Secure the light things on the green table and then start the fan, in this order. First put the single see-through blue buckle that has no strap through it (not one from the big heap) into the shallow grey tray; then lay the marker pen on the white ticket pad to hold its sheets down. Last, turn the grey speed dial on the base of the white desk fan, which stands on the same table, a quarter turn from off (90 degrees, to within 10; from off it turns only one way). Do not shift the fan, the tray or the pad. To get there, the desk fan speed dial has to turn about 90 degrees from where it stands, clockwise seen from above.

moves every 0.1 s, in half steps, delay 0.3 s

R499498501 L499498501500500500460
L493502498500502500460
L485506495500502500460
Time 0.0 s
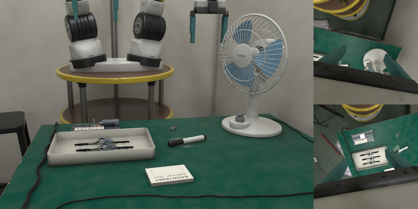C516 R452503498500600500598500518110e412415574 L549522545500600500598500518110e510413613

L473512492500504500500
L462518486500506500500
L453524479500510500460
L443526474500512500478
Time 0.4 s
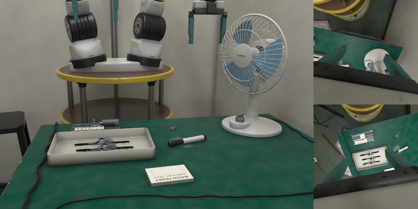C516 R452502498500600500598500518110e412415574 L546524544500600500599500516093e510413612

L440530471497512500500
L441534470497512500500
L451542469500514500500
L464546468500516500500
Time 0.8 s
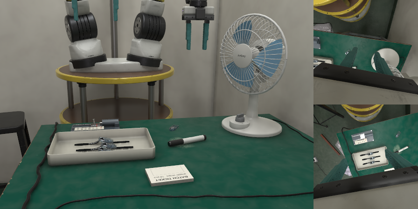C516 R452502498500600500598500518110e412415574 L535530538501600500600499508050e510413608

L474552467499518501500
L480556464499520501500
L481560463500520500500
L481562463500520500500
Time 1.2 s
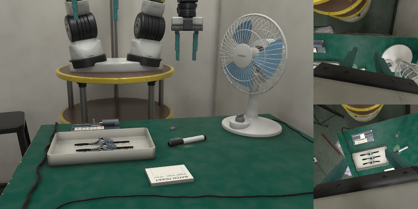C516 R452502498500600500598500518110e412415574 L527539532501600500600499498050e512414600

L483562464497522500500
L484562466497520500500
L484562466499520499500
L484564463500520500500
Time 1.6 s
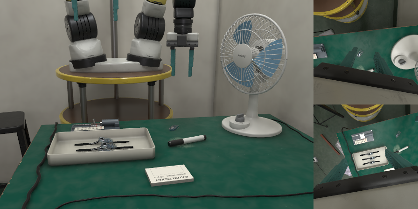C516 R452502498500600500598500518110e412415574 L523553523500600501598500482050e516419584

L483564461499520501500
L481564463497520500500
L483558467499518499500
L485548473499516499500
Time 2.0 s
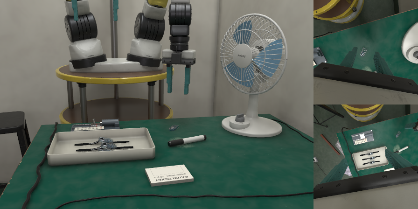C516 R452502498500600500598500518110e411415574 L519569514500600500594500465050e519429565

L489536480499512501500
L495524486499508501500
L499514493499506499500
hold
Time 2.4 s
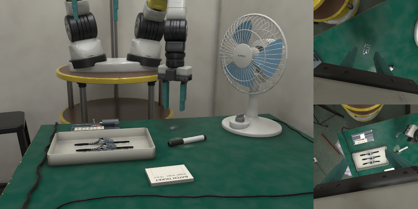C516 R452502498500600500598500518110e411415574 L516580507500600500589500454050e519437553

hold
R500500503 L499498501
hold
hold
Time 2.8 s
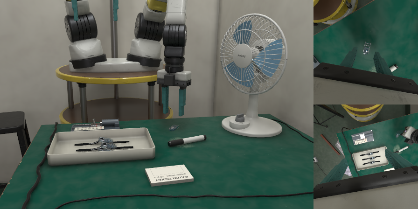C516 R452502498500600500598500518110e411415574 L515582506501600500588499452050e519438551

hold
L500496503
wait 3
L500502503
L501506501
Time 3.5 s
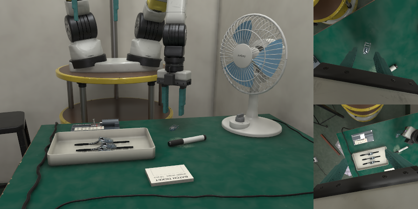C516 R452503498500600500598500518110e411415574 L515582506501600500588499452050e519438552

L501508501
L501510501
L499510501
L499510501
L500510500
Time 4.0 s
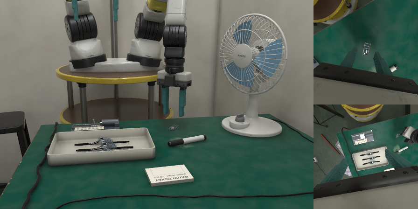C516 R452503498500600500598500518110e411415574 L516583506501600500588499452050e519439551

L500510500
L499510501
L499510501
L500508500
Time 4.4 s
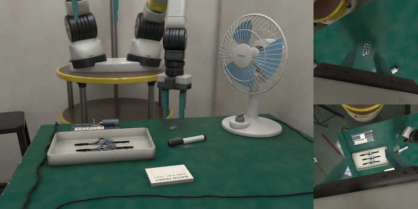C516 R452503498500600500598500518110e411415574 L516586506501600500588499452050e519440549

L500508500
L501508501500498500500
L501508501
L501510501
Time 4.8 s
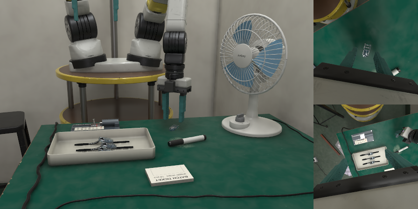C516 R452503498500600500598500518110e411415574 L516588506501600500588499452050e519442547

L499512501
L499510501
L500510500
L501510501
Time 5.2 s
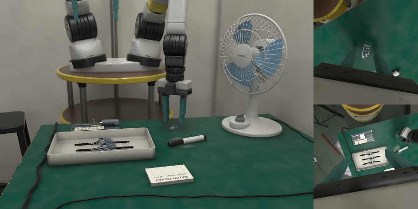C516 R452503498500600500598500518110e411415574 L516590506500600500588500453050e519443546

L499510501
L499510501
L500508500499500501500
L500506500
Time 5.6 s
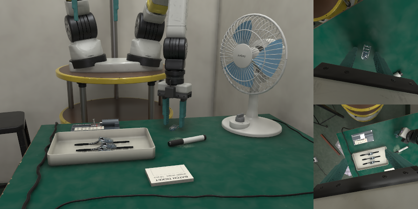C516 R452503498500600500598500518110e411415574 L516593506501600500588499453050e519446544

L499506501
hold
hold
L500498500500500500497
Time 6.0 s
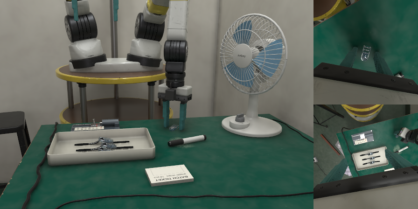C516 R452503498500600500598500518110e411415574 L516595506500600499588500453050e520447543

L500498500500500500497
hold
hold
L500500503500500500497
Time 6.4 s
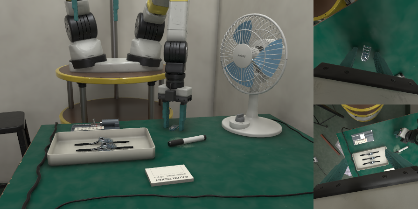C516 R452503498500600500598500518110e411415574 L516596505500600499588500453050e519447542

hold
L499498501500500500497
L499498501
L499498501500500500497
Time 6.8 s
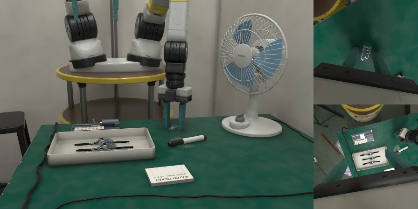C516 R452503498500600500598500518110e411415574 L516596505500600499588500453044e520447542

hold
L500498503500500500497
hold
L499500501500500500497
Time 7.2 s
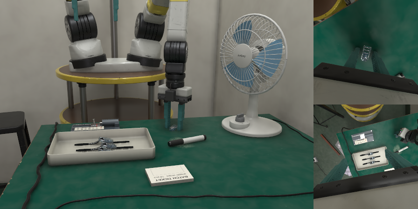C516 R452503498500600500598500518110e411415574 L516596505500600500588500453038e520447542

hold
L499498501500500500497
hold
L501498501500500500497
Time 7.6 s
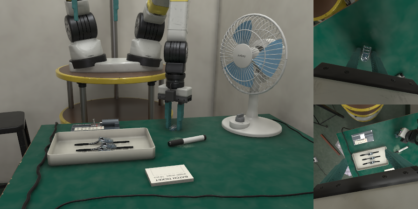C516 R452503498500600500598500518110e411415574 L516596505500600500588500453032e520447542

hold
L499500501499500499497
L499500501
L499498501500500500497
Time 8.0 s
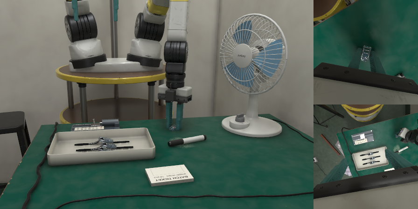C516 R452503498500600500598500518110e411415574 L516596505500600500588500453026e520447543

hold
L500498503500500500497
hold
L499500501500500500497
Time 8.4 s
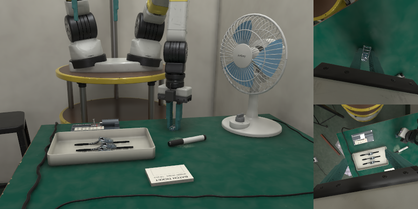C516 R452503498500600500598500518110e411415574 L516596505500600500588500453021e519447542

L499500501500500500497
L499498501500500500497
L500498500500500500497
L500498500500500500497
L500500503500500500497
L500500503500500500497
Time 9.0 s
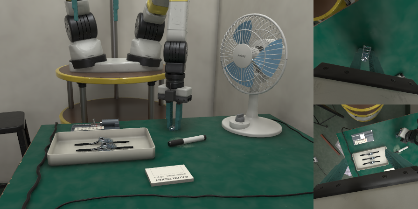C516 R452503498500600500598500518110e411415574 L516596505500600500588500453021e519447542

L500498503500500500497
L499498501500500500497
L499498501500500500497
L499500501500500500497
L500494500499500499497
L500484500499500499497
L497470500500502500497
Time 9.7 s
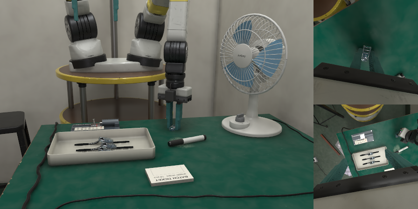C516 R452503498500600500598500518110e411415574 L516596506500600500588500453021e520447542

L497460497500502500497
L496452496500502500500
L492444494500504500497
L485448484500508500500
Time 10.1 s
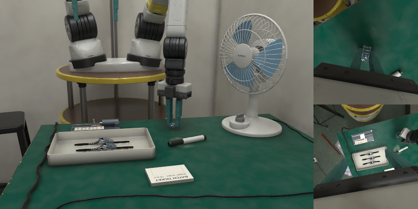C516 R452503498500600500598500518110e411415574 L516590505500600500588499452021e519443546

L478464471500514500497
L473480457500520500497
L468492448500524500497
L465496445500524500497
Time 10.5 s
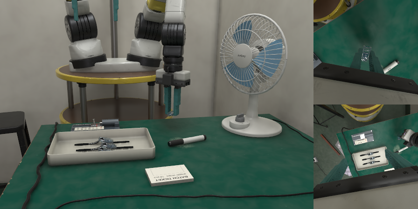C516 R452503498500600500598500518110e411415574 L513580501500600499584499446021e519439551

L463496447500524500497
L465496445500524500497
L465498445499526499497
L466500444497526500497
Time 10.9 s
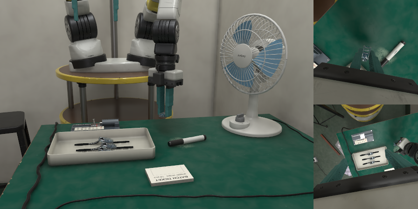C516 R452503498500600500598500518110e411415574 L505579489500600500573500432021e517443545

L466498444499524501497
L466498444500524500497
L465496445499524499500
L466498447499524499497
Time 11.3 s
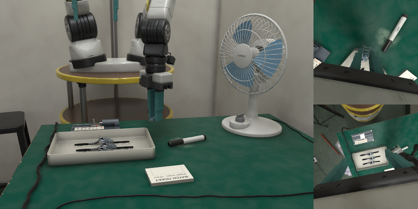C516 R452503498500600500598500518110e411415574 L498578476500600499559500419021e515449539

L469506447500522500497
L473516454499518501497
L478522465497514500500
L484520477499510499500
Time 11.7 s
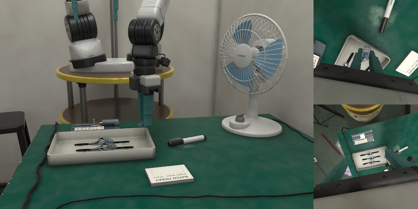C516 R452503498500600500598500518110e411415574 L490579464500600500543500410021e511458532

L488518484500508500500
L493512490
hold
hold
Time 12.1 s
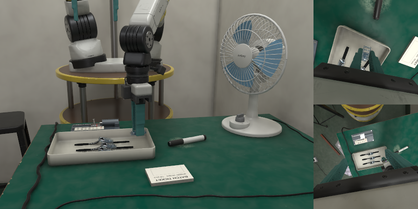C516 R452503498500600500598500518110e411415574 L486584458500600500535500406021e509465527

hold
L500500500
L501504499
L501506499
L501508501
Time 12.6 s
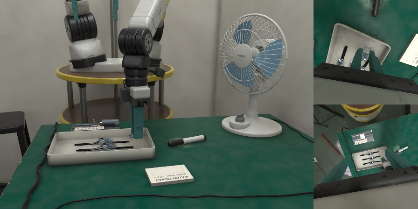C516 R452503498500600500598500518110e411415574 L486584457500600499535499406021e508465527

L501508501
L501510501
L501510501
L501508501
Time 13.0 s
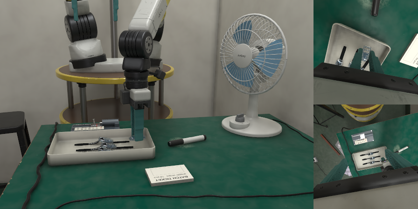C516 R452503498500600500598500518110e411415574 L486586457500600500535500406021e508467526

L503508500
L503510500
L501510501
L501510501
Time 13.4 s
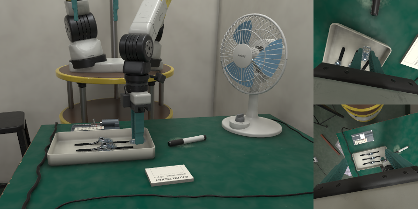C516 R452503498500600500598500518110e411415574 L487588457500600499535499406021e508468526

L501508501
L501508501
L501508501
L501508501
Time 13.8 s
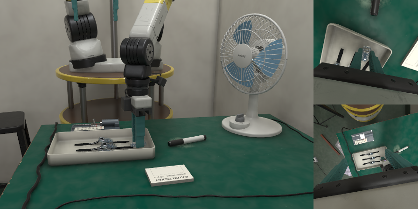C516 R452503498500600500598500518110e411415574 L487591456500600500535500406021e508470525

L501508499500502500500
L501510499
L499510501
L500506503
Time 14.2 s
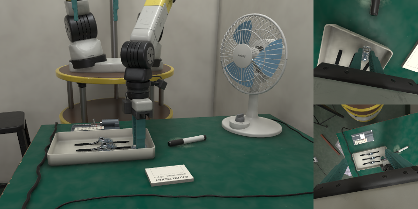C516 R452503498500600500598500518110e411415574 L487593456500600499535499406021e509471524

L500498503
hold
hold
hold
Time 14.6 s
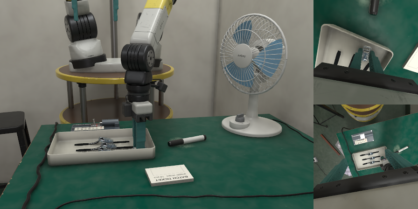C516 R452503498500600500598500518110e411415574 L488595456500600500534500406021e509473524

hold
hold
L499498501500500500515
L499498501500500500513
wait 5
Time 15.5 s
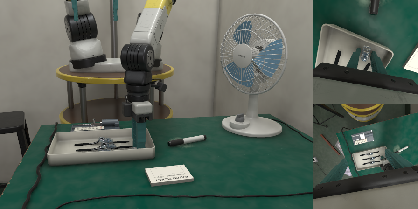C516 R452503498500600500598500518110e411415574 L487595456500600500534500406034e508473523

hold
L501490501
L501480501
L500470503
L498460504
L500450503499498501500
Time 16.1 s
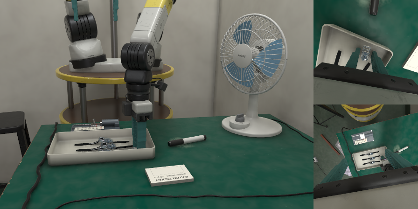C516 R452503498500600500598500518110e411415574 L488593456500600500534500406034e509472524

L504448504
L514456509498498504500
L525468512498498507514
L539484518497496508500
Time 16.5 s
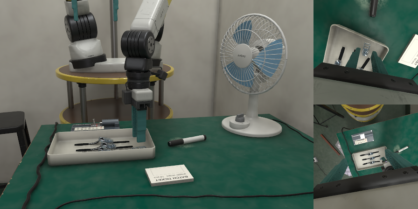C516 R452503498500600500598500518110e411415574 L488583456500600499535499406034e510465527

L547496521495496510500
L553500524495494510500
L554498526497494511500
L553496527495496513500
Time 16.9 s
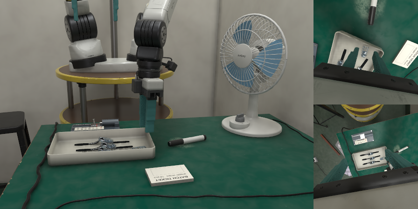C516 R452503498500600500598500518110e411415574 L494579459495600497537499407048e515461531

L554496528494496511500
L552500528494494511500
L552506528495494510500
L552512528497496511500
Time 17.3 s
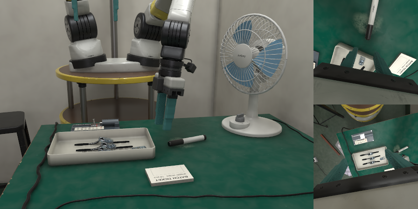C516 R452503498500600500598500518110e411415574 L508579465486599492541499409048e531458539

L549516528497496511500
L540518525495496510500
L531518521496498507500
L521514516497498506500
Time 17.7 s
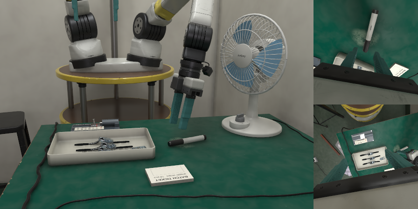C516 R452503498500600500598500518110e411415574 L519581471478597489545500410048e543459546

L514508512
L507504507499500501500
hold
hold
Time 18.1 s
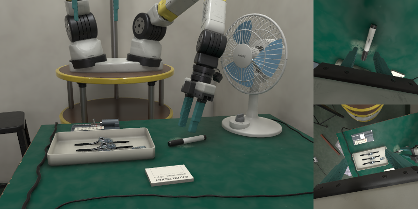C516 R452503498500600500598500518110e411415574 L525585474474596486546500411048e549461550

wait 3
L499500501
L499504501
L499506501
L499508501
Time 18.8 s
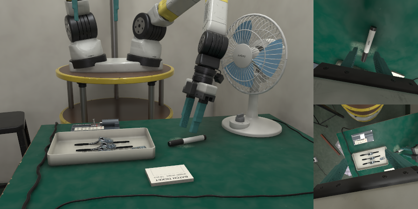C516 R452503498500600500598500518110e411415574 L525585474474595486546500411048e550462550

L499510501
L499510501
L499508501
L499508501
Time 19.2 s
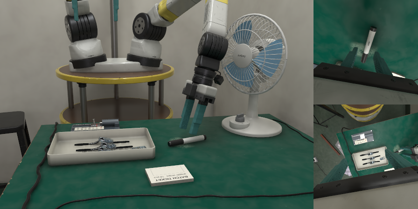C516 R452503498500600500598500518110e411415574 L525587474474595486546500411048e550463549

L499510501
L497510500
L497510500
L499508499
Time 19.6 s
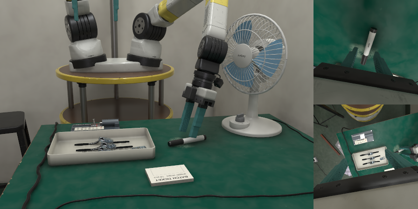C516 R452503498500600500598500518110e411415574 L525589474474595486546500411048e550465548

L500508500
L497510500
L497510500
L497510500500502500500
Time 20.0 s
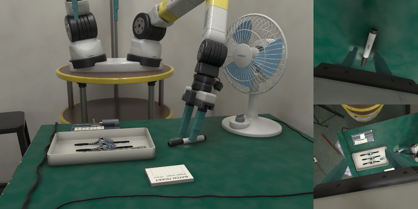C516 R452503498500600500598500518110e411415574 L525592474474595486546500411048e550466547

L499508501
L499506501
hold
L499502501
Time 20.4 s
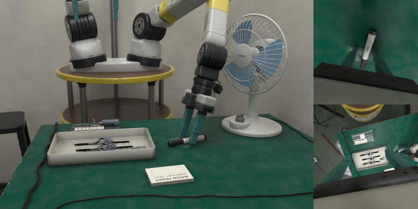C516 R452503498500600500598500518110e411415574 L524594473474595486545500411048e550468546

hold
L499498501
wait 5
L499498501500500500495
L499496501
hold
hold
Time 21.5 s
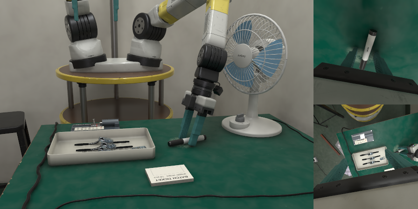C516 R452503498500600500598500518110e411415574 L524595473474595486545500411048e550468546

L499498501499500499495
hold
L499498501500500500495
hold
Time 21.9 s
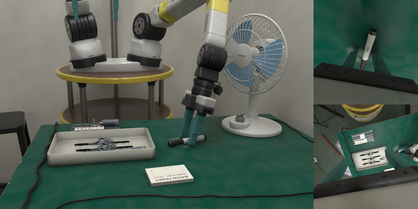C516 R452503498500600500598500518110e411415574 L524595473474595486545500411037e550468546

L500500503500500500495
hold
L499498501500500500495
hold
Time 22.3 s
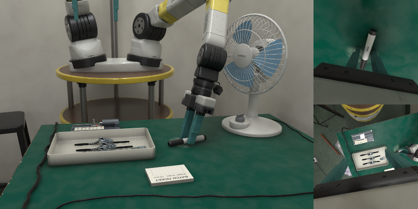C516 R452503498500600500598500518110e411415574 L524595473474595486545499411027e550468546

L499498501500500500495
hold
L499498501500500500495
hold
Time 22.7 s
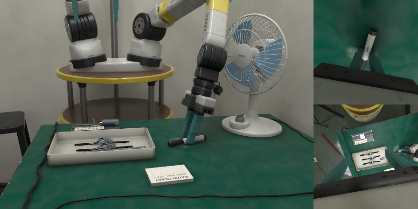C516 R452503498500600500598500518110e411415574 L524595473474595486545499411018e550468546

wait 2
L500498503500500500495
hold
L499498501
hold
L499490501
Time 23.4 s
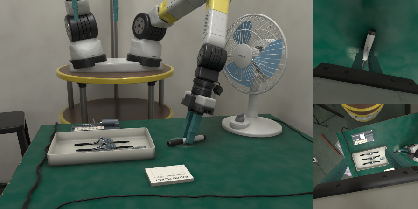C516 R452503498500600500598500518110e411415574 L524595473474595486545500411016e550468546

L497478500
L496466498
L494458497500498500500
L492454486501496499500
L488460476501496499500
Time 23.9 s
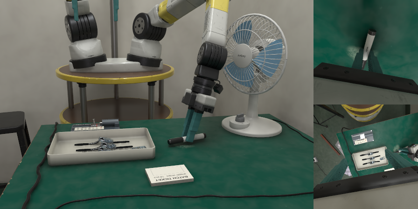C516 R452503498500600500598500518110e411415574 L524592473474595486545500411016e550467547

L486472459500494500500
L486486444500492500500
L482492437499492499500
L479494434499490499500
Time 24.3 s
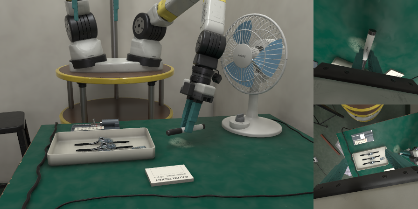C516 R452503498500600500598500518110e411415574 L522583469475596486548500412016e546463546

L478494433497490500500
L478496436500490500500
L479496437500490500500
L479498437497492500500
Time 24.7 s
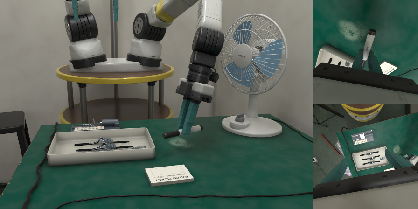C516 R452503498500600500598500518110e411415574 L518582454476596484554500416016e540468538

L478496436497492500500
L478494436499490499500
L478498439499490499500
L479506443499490499500
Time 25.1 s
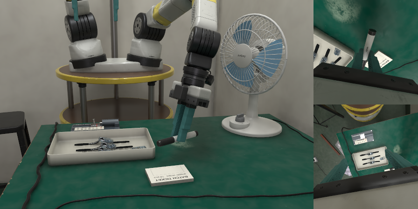C516 R452503498500600500598500518110e411415574 L514581442476596483558500419016e534475532

L482512451499492499500
L484514460500494500500
L490514469499494501500
L494512479
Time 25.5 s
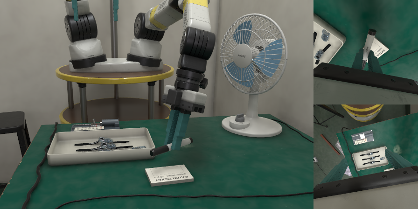C516 R452503498500600500598500518110e411414574 L509582427478596481565500424016e523488522

L496506490499498499500
L499500499
hold
hold
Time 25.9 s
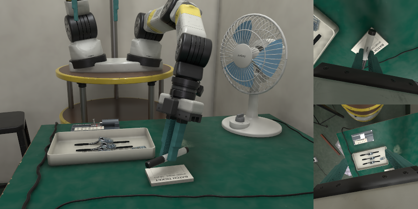C516 R452503498500600500598500518110e411414574 L507585420478596480567500426016e518497519

hold
hold
hold
L500498506
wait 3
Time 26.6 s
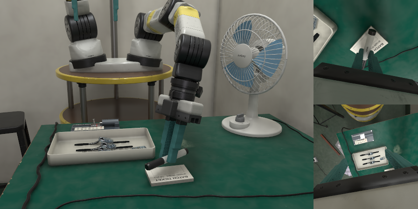C516 R452503498500600500598500518110e411414574 L507585420479596480567499426016e517497519

hold
L497500503
L499504501
L500506503
L500508503
L501508504
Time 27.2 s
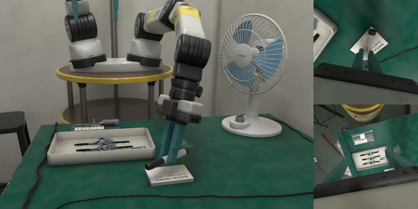C516 R452503498500600500598500518110e411414574 L507585420479596480567499426016e518497519

L501508504
L503508503
L501510501
L500510503
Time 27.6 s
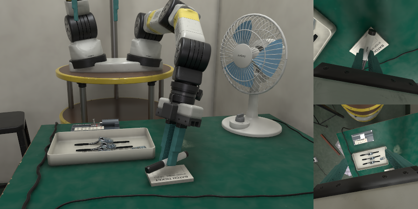C516 R452503498500600500598500518110e411414574 L507588420479596480567500426016e517499519

L500508503
L500508503
L500508503
L500508503
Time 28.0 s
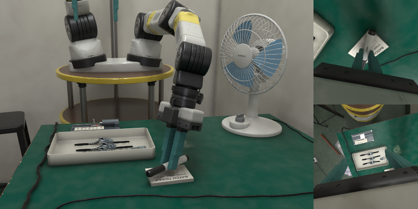C516 R452503498500600500598500518110e411414574 L508590420479596480567500426016e517501519

L500506503
L500504503
L498498504
hold
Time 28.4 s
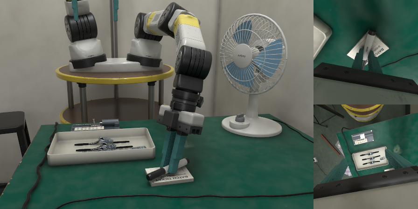C516 R452503498500600500598500518110e411414574 L508592420479596480567499426016e517503518

hold
hold
hold
hold
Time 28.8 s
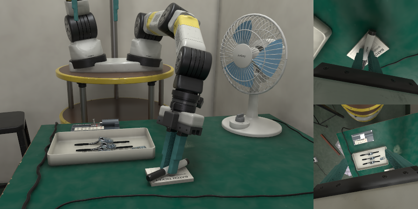C516 R452503498500600500598500518110e411415574 L508592420479596480567499426016e517503518

L501498504500500500526
hold
L498498504
hold
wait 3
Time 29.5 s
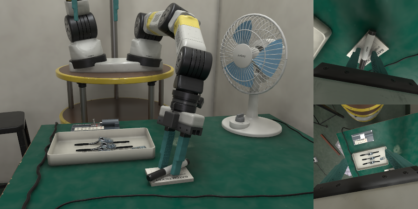C516 R452503498500600500598500518110e411414574 L508592420479596480567500426042e517503518

hold
L500488503
L500478503
L500466506
L498456510
L504452516503500497500
L511458523506502495500
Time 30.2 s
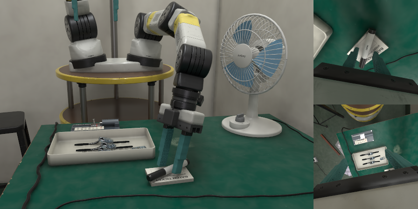C516 R452503498500600500598500518110e411414574 L508590420479596480567500426042e517500519

L517470533512502489500
L526480545516500482514
L528486550520500478500
L531488553520500478500
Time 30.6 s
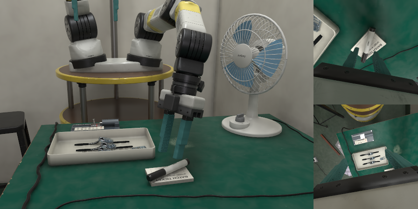C516 R452503498500600500598500518110e411414574 L509581422481596482567499426042e518493520

L532490555522500477500
L532488555522500477500
L532488555522500477500
L534488553522500477500
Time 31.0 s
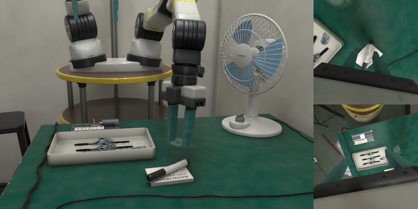C516 R452503498500600500598500518110e411415574 L516578433497600497567499426042e515486521

L532488552522500477500
L531490553522500477500
L532492555522500477500
L535494555522500477500
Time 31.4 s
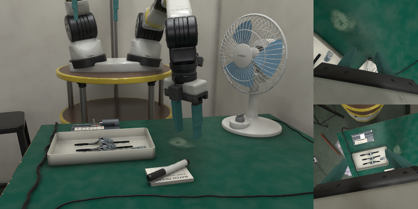C516 R452503498500600500598500518110e411415574 L524576444515598513567500426056e510483520

L539494553522500477500
L542496556522500477500
L541498558520498478500
L539498559520498478500
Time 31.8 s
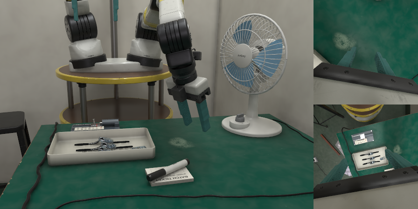C516 R452503498500600500598500518110e411415574 L531575454530592526567500426056e508483520

L539498556522500477500
L540500551522500477500
L541500552522500477500
L541500555522498477500
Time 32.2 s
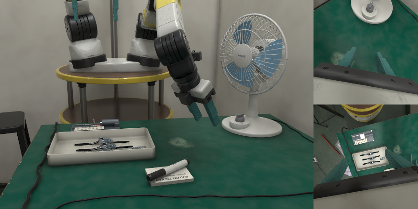C516 R452503498500600500598500518110e411415574 L541574467546579541567500426056e505484519

L539500556522498477500
L539500553520500478500
L533498546518500481500
L526498539516500485500
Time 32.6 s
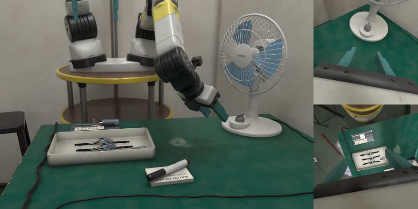C516 R452503498500600500598500518110e411415574 L550575479558562554568500427056e503488518

L518500527512500489500
L512498519507500490500
L505498511
L503498506501500499500
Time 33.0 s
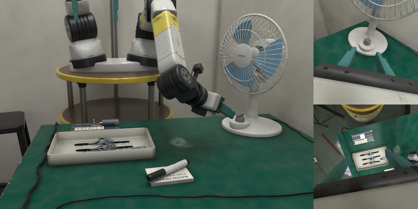C516 R452503498500600500598500518110e411415574 L557575488565546560568500427056e502491517

hold
hold
hold
hold
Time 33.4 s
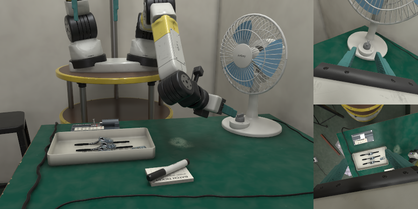C516 R452503498500600500598500518110e411415574 L558575489566543561568500427056e502492517

L499500501
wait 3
L503500503501498499495
L507500507
L511502512501496499500
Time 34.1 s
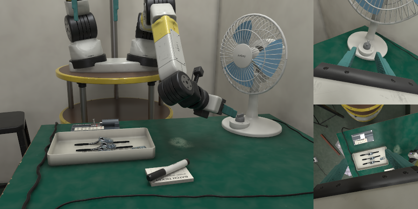C516 R452503498500600500598500518110e411415574 L558575489566543562568500427056e502492517

L515502516503494497500
L521508519504494496500
L523510522504492496500
L523512522504492496500
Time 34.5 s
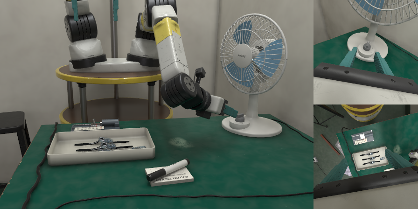C516 R452503498500600500598500518110e411415574 L560576491565541564570500428051e503494517

L523512522504492496500
L523510525504492496500
L525508523504492496500
L521508519504494496500
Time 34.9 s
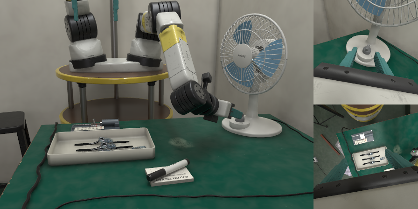C516 R452503498500600500598500518110e411415574 L565578495563537569574501432051e506499516

L517508515503494497500
L511504512503496497500
L507502510
L503500506500498497500
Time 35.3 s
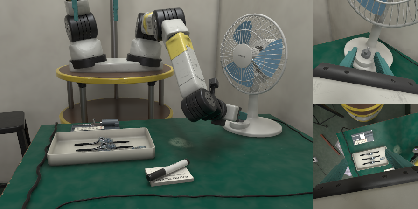C516 R452503498500600500598500518110e411415574 L571581499559532574578501437051e511506517

L501498501499498499500
hold
L500498503
hold
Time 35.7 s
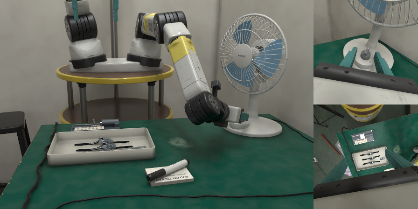C516 R452503498500600500598500518110e411415574 L572581500558531575579500439051e511508517

hold
L500500506
L503502509
L504502510
L507502510
L507502510
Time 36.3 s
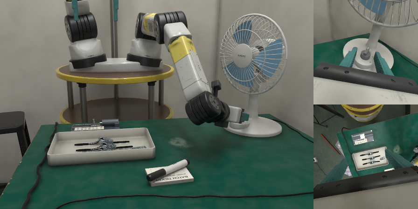C516 R452503498500600500598500518110e411415574 L572582500558531575579500439051e512507517

L507502510
L507502510
L507502510
L507502510
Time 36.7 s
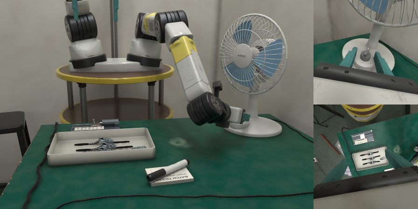C516 R452503498500600500598500518110e411415574 L574582502558531575579500439051e512506517

L507502510
L505500509
L503498506
L501498504
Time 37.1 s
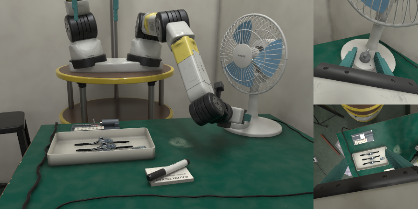C516 R452503498500600500598500518110e411415574 L575583504558531575579500439051e513506517

hold
hold
L499498501500500500495
hold
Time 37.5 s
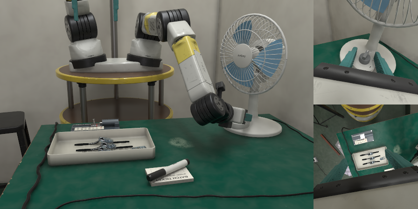C516 R452503498500600500598500518110e411415574 L576583504558531575579500439051e514505517

hold
hold
L500498503500500500495
hold
L500498503500500500495
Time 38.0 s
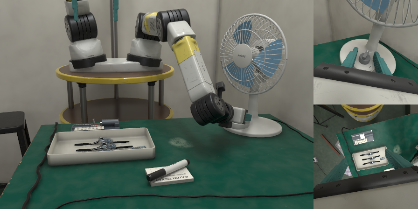C516 R452503498500600500598500518110e411415574 L576583504558531575579500439046e514505517

hold
L499498501500500500495
hold
L499498501500500500495
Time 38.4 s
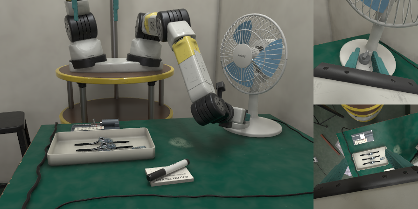C516 R452503498500600500598500518110e411415574 L576583505558531575579500439036e514505517

hold
L499498501500500500495
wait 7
L499498501500502500500
L500498500500504500500
L500498500500508500500
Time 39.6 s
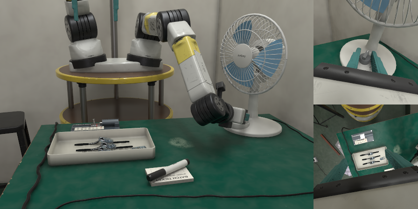C516 R452503498500600500598500518110e411415574 L576583505558531575579500439031e514506517

L500500500499512501500
L500500500499514501500
L500500500500514500500e494484500
L500500500500514500500
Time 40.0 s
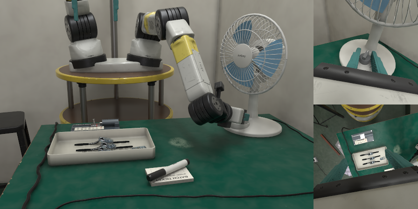C516 R452503498500600500598500518110e411415574 L576583504563531572575500434031e512502517

L500500500499514501500
L499500499499514501500
L499498499500514500500
L499498499500514500500
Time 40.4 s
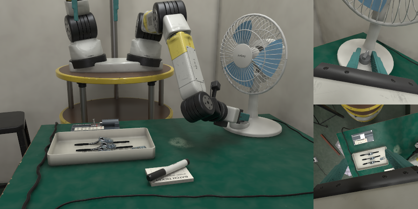C516 R452503498500600500598500518110e411415574 L577583504569531565568500427031e511498517

L497498500500514500500
L497498500500514500500
L497498500500514500500
L496498498500514500500
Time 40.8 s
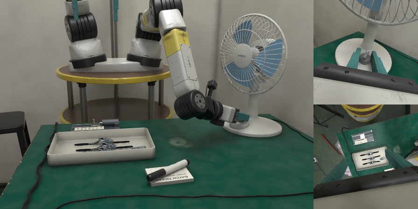C516 R452503498500600500598500518110e411415574 L577583504577531556559500419031e507493517

L497498500500514500500
L497498500499514501500
L497498500499512501500
L497498500500512500500
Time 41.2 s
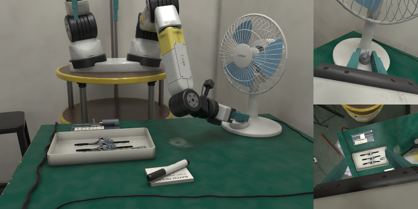C516 R452503498500600500598500518110e411415574 L577583504582531548550500414031e504490518

L496498498500514500500
L496500498500514500500
L496500498500514500500
L496500498500514500500
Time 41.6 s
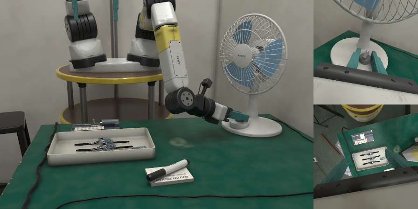C516 R452503498500600500598500518110e411415574 L577583503587531539541500409031e501486518

L496500501499510501500
L496500501499506501500
hold
hold
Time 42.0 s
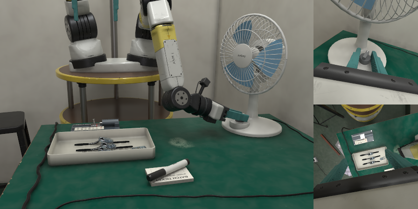C516 R452503498500600500598500518110e411415574 L577583503591531530531500405031e498484518

L496500501500502500500
L496498501500504500500
L497498500499506501500
L497498500499510501500
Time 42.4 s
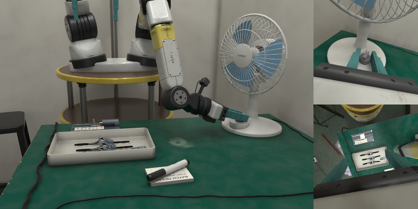C516 R452503498500600500598500518110e411415574 L577583503591531527529500404031e497483519

L499498499500514500500
L499498499500516500500
L499498499500516500500
L499498499500514500500
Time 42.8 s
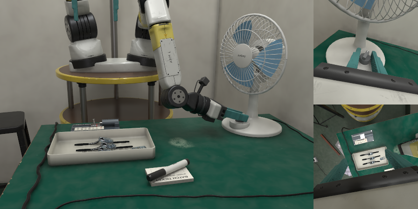C516 R452503498500600500598500518110e411415574 L577583502593531521522500403031e496482519

L499498499500514500500
L499498499500514500500
L499498499500514500500
L499498499500514500500
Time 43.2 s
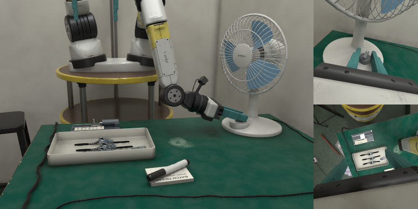C516 R452503498500600500598500518110e411415574 L577583502595531510511500401031e493480519

L499498499500516500500
L499498499500516500500
L497496500500514500500
L499496501500514500500
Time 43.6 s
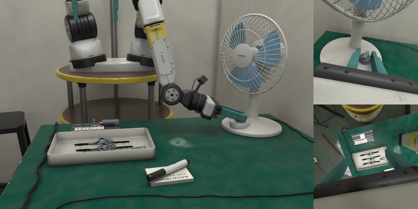C516 R452503498500600500598500518110e411415574 L577583502595531498498500400031e489479520

L499496501500514500500
L499496501500514500500
L499498501500514500500
L499498501500510500500
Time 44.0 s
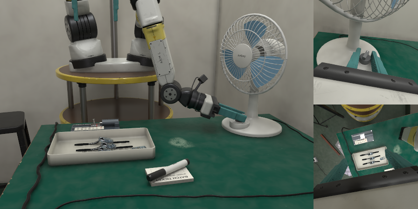C516 R452503498500600500598500518110e411415574 L577583501594531487486500401031e488478520

L499498501500506500500
hold
hold
hold
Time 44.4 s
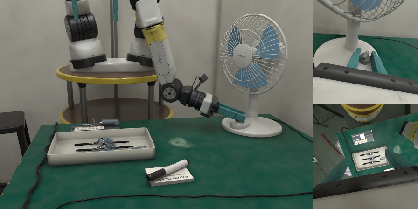C516 R452503498500600500598500518110e411415574 L577583501593531479478500402031e487478520

hold
L499498501500502500500
L497496503500506500500
L499496501500510500500
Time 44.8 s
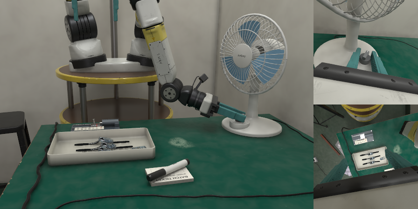C516 R452503498500600500598500518110e411415574 L577583501593531479478500403031e487478520

L499496501500512500500
L499496501500514500500
L497498503500514500500
L497496503500514500500
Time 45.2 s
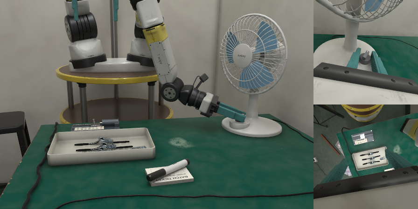C516 R452503498500600500598500518110e411415574 L577583501591531473472500404031e488478520

L497496503500512500500
L498496504500512500500
L498496504500514500500
L498496504500514497500
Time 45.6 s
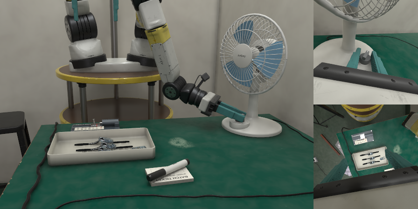C516 R452503498500600500598500518110e411415574 L577583500587531463461500408031e489479520

L498496504500512497500e502510496
L498496504500512500500e503508497
L498496504500514500500
L500496506500514500500
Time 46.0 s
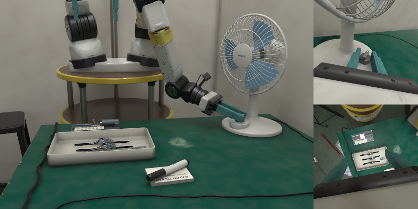C516 R452503498500600500598500518110e411415574 L577583500583531453450500413031e491480519

L498496504500512500500
L498496504500510500500
L498498504500508500500
hold
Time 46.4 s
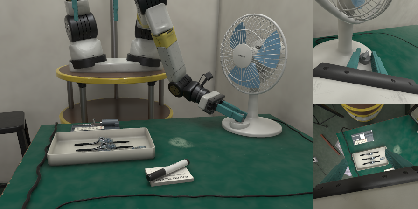C516 R452503498500600500598500518110e411415574 L577583499577531444441500419031e494482519

hold
hold
hold
hold
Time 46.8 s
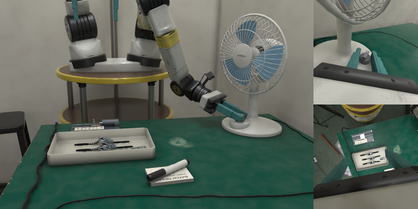C516 R452503498500600500598500518110e411415574 L577583499574531441438500421031e495482519

hold
hold
hold
hold
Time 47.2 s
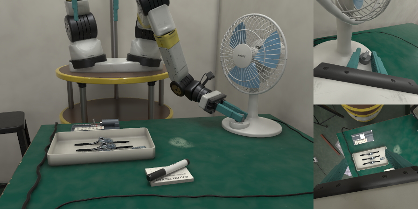C516 R452503498500600500598500518110e411415574 L577583499575531441438500421031e495482519

hold
hold
hold
hold
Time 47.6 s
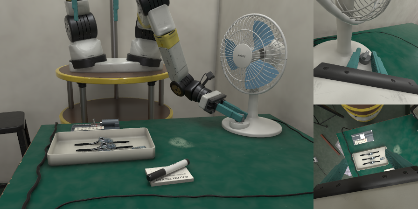C516 R452503498500600500598500518110e411415574 L577583499575531441438500421031e495482519

hold
hold
L499498501
hold
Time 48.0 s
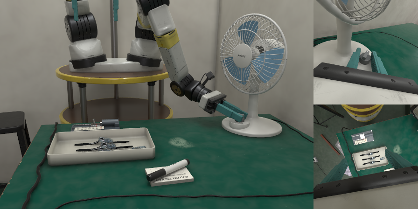C516 R452503498500600500598500518110e411415574 L577583499575531441438500421031e495482519

hold
hold
L499498501500500500522
hold
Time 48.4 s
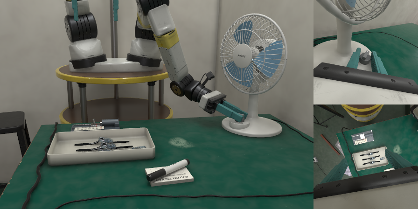C516 R452503498500600500598500518110e411415574 L577583499575531441438500421031e495482519

hold
hold
hold
hold
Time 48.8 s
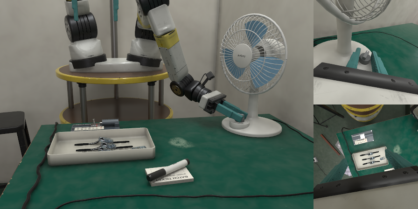C516 R452503498500600500598500518110e411415574 L576583499575531441438500421043e495482519

hold
hold
hold
hold
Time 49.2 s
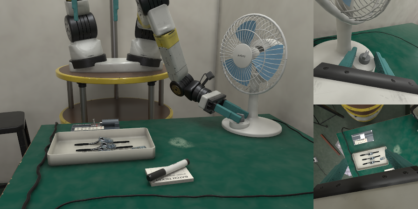C516 R452503498500600500598500518110e411415574 L576583499575531441438500421053e495482519

hold
hold
hold
hold
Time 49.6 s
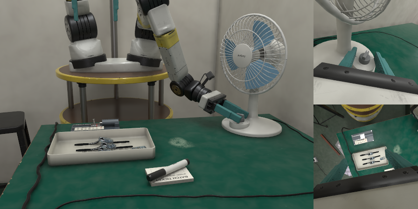C516 R452503498500600500598500518110e411415574 L576583499575531441438500421053e495482519

hold
hold
hold
hold
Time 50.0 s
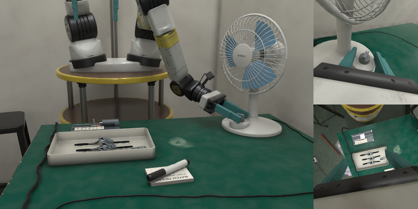C516 R452503498500600500598500518110e411415574 L576583499575531441438500421053e495482519

hold
hold
hold
hold
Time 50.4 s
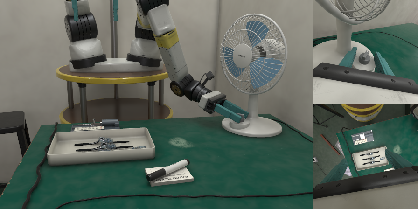C516 R452503498500600500598500518110e411415574 L576583499575531441438500421053e495482519

hold
hold
hold
hold
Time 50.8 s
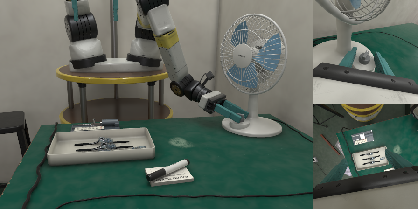C516 R452503498500600500598500518110e411415574 L576583499575531441438500421053e495482519

L496496507
L493492513
L487488515
L480486516
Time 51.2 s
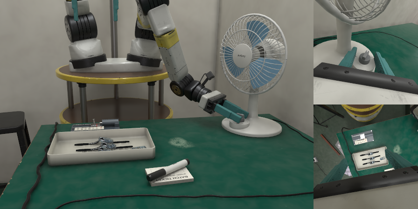C516 R452503498500600500598500518110e411415574 L576583500575532441438500421053e495482519

L471484519
L468480519501496501500
L464480515505492506500
L463480510507488510540
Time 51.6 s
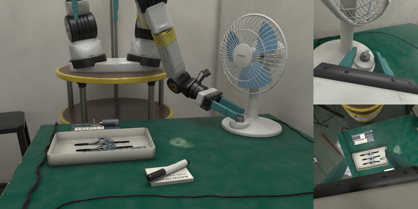C516 R452503498500600500598500518110e411415574 L572580503575532441438500421053e492479520

L462480506507486513540
L462482506507486513540
L460482505507486513540
L460482505510486513539
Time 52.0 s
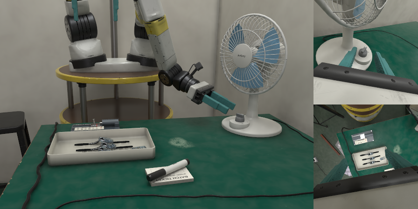C516 R452503498500600500598500518110e411415574 L565577505577538448444499417053e488471523

L465484503508488512500
L472486502505490511500e475464529
L480488502504492507500e480474522
L487492504503494506500
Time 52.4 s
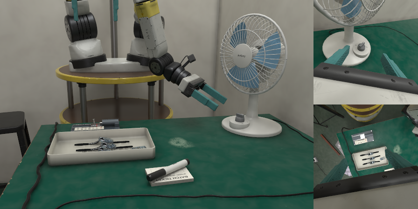C516 R452503498500600500598500518110e412415574 L555573506577549459453500412094e481454533

L493496504
hold
hold
hold
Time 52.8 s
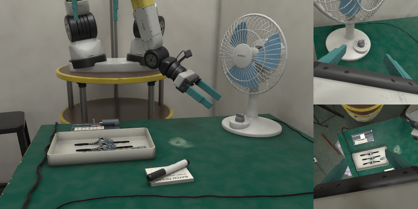C516 R452503498500600500598500518110e412415574 L552571506576553464457499410110e478449536

hold
L501498501
L504498502
hold
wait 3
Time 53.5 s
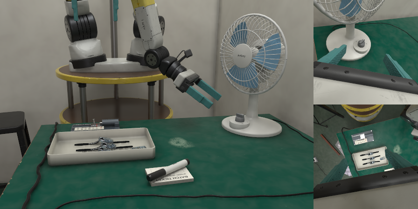C516 R452503498500600500598500518110e411415574 L553571506576553464457500410110e479449536

hold
hold
hold
hold
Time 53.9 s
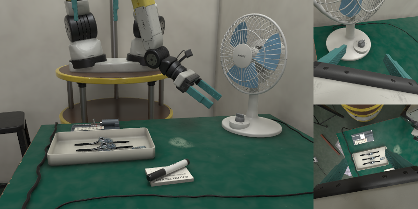C516 R452503498500600500598500518110e411415574 L553571506576553464457499410110e479449536

hold
hold
hold
hold
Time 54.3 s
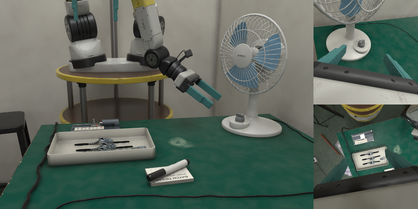C516 R452503498500600500598500518110e411415574 L553571506576553464457499410110e479449536

done
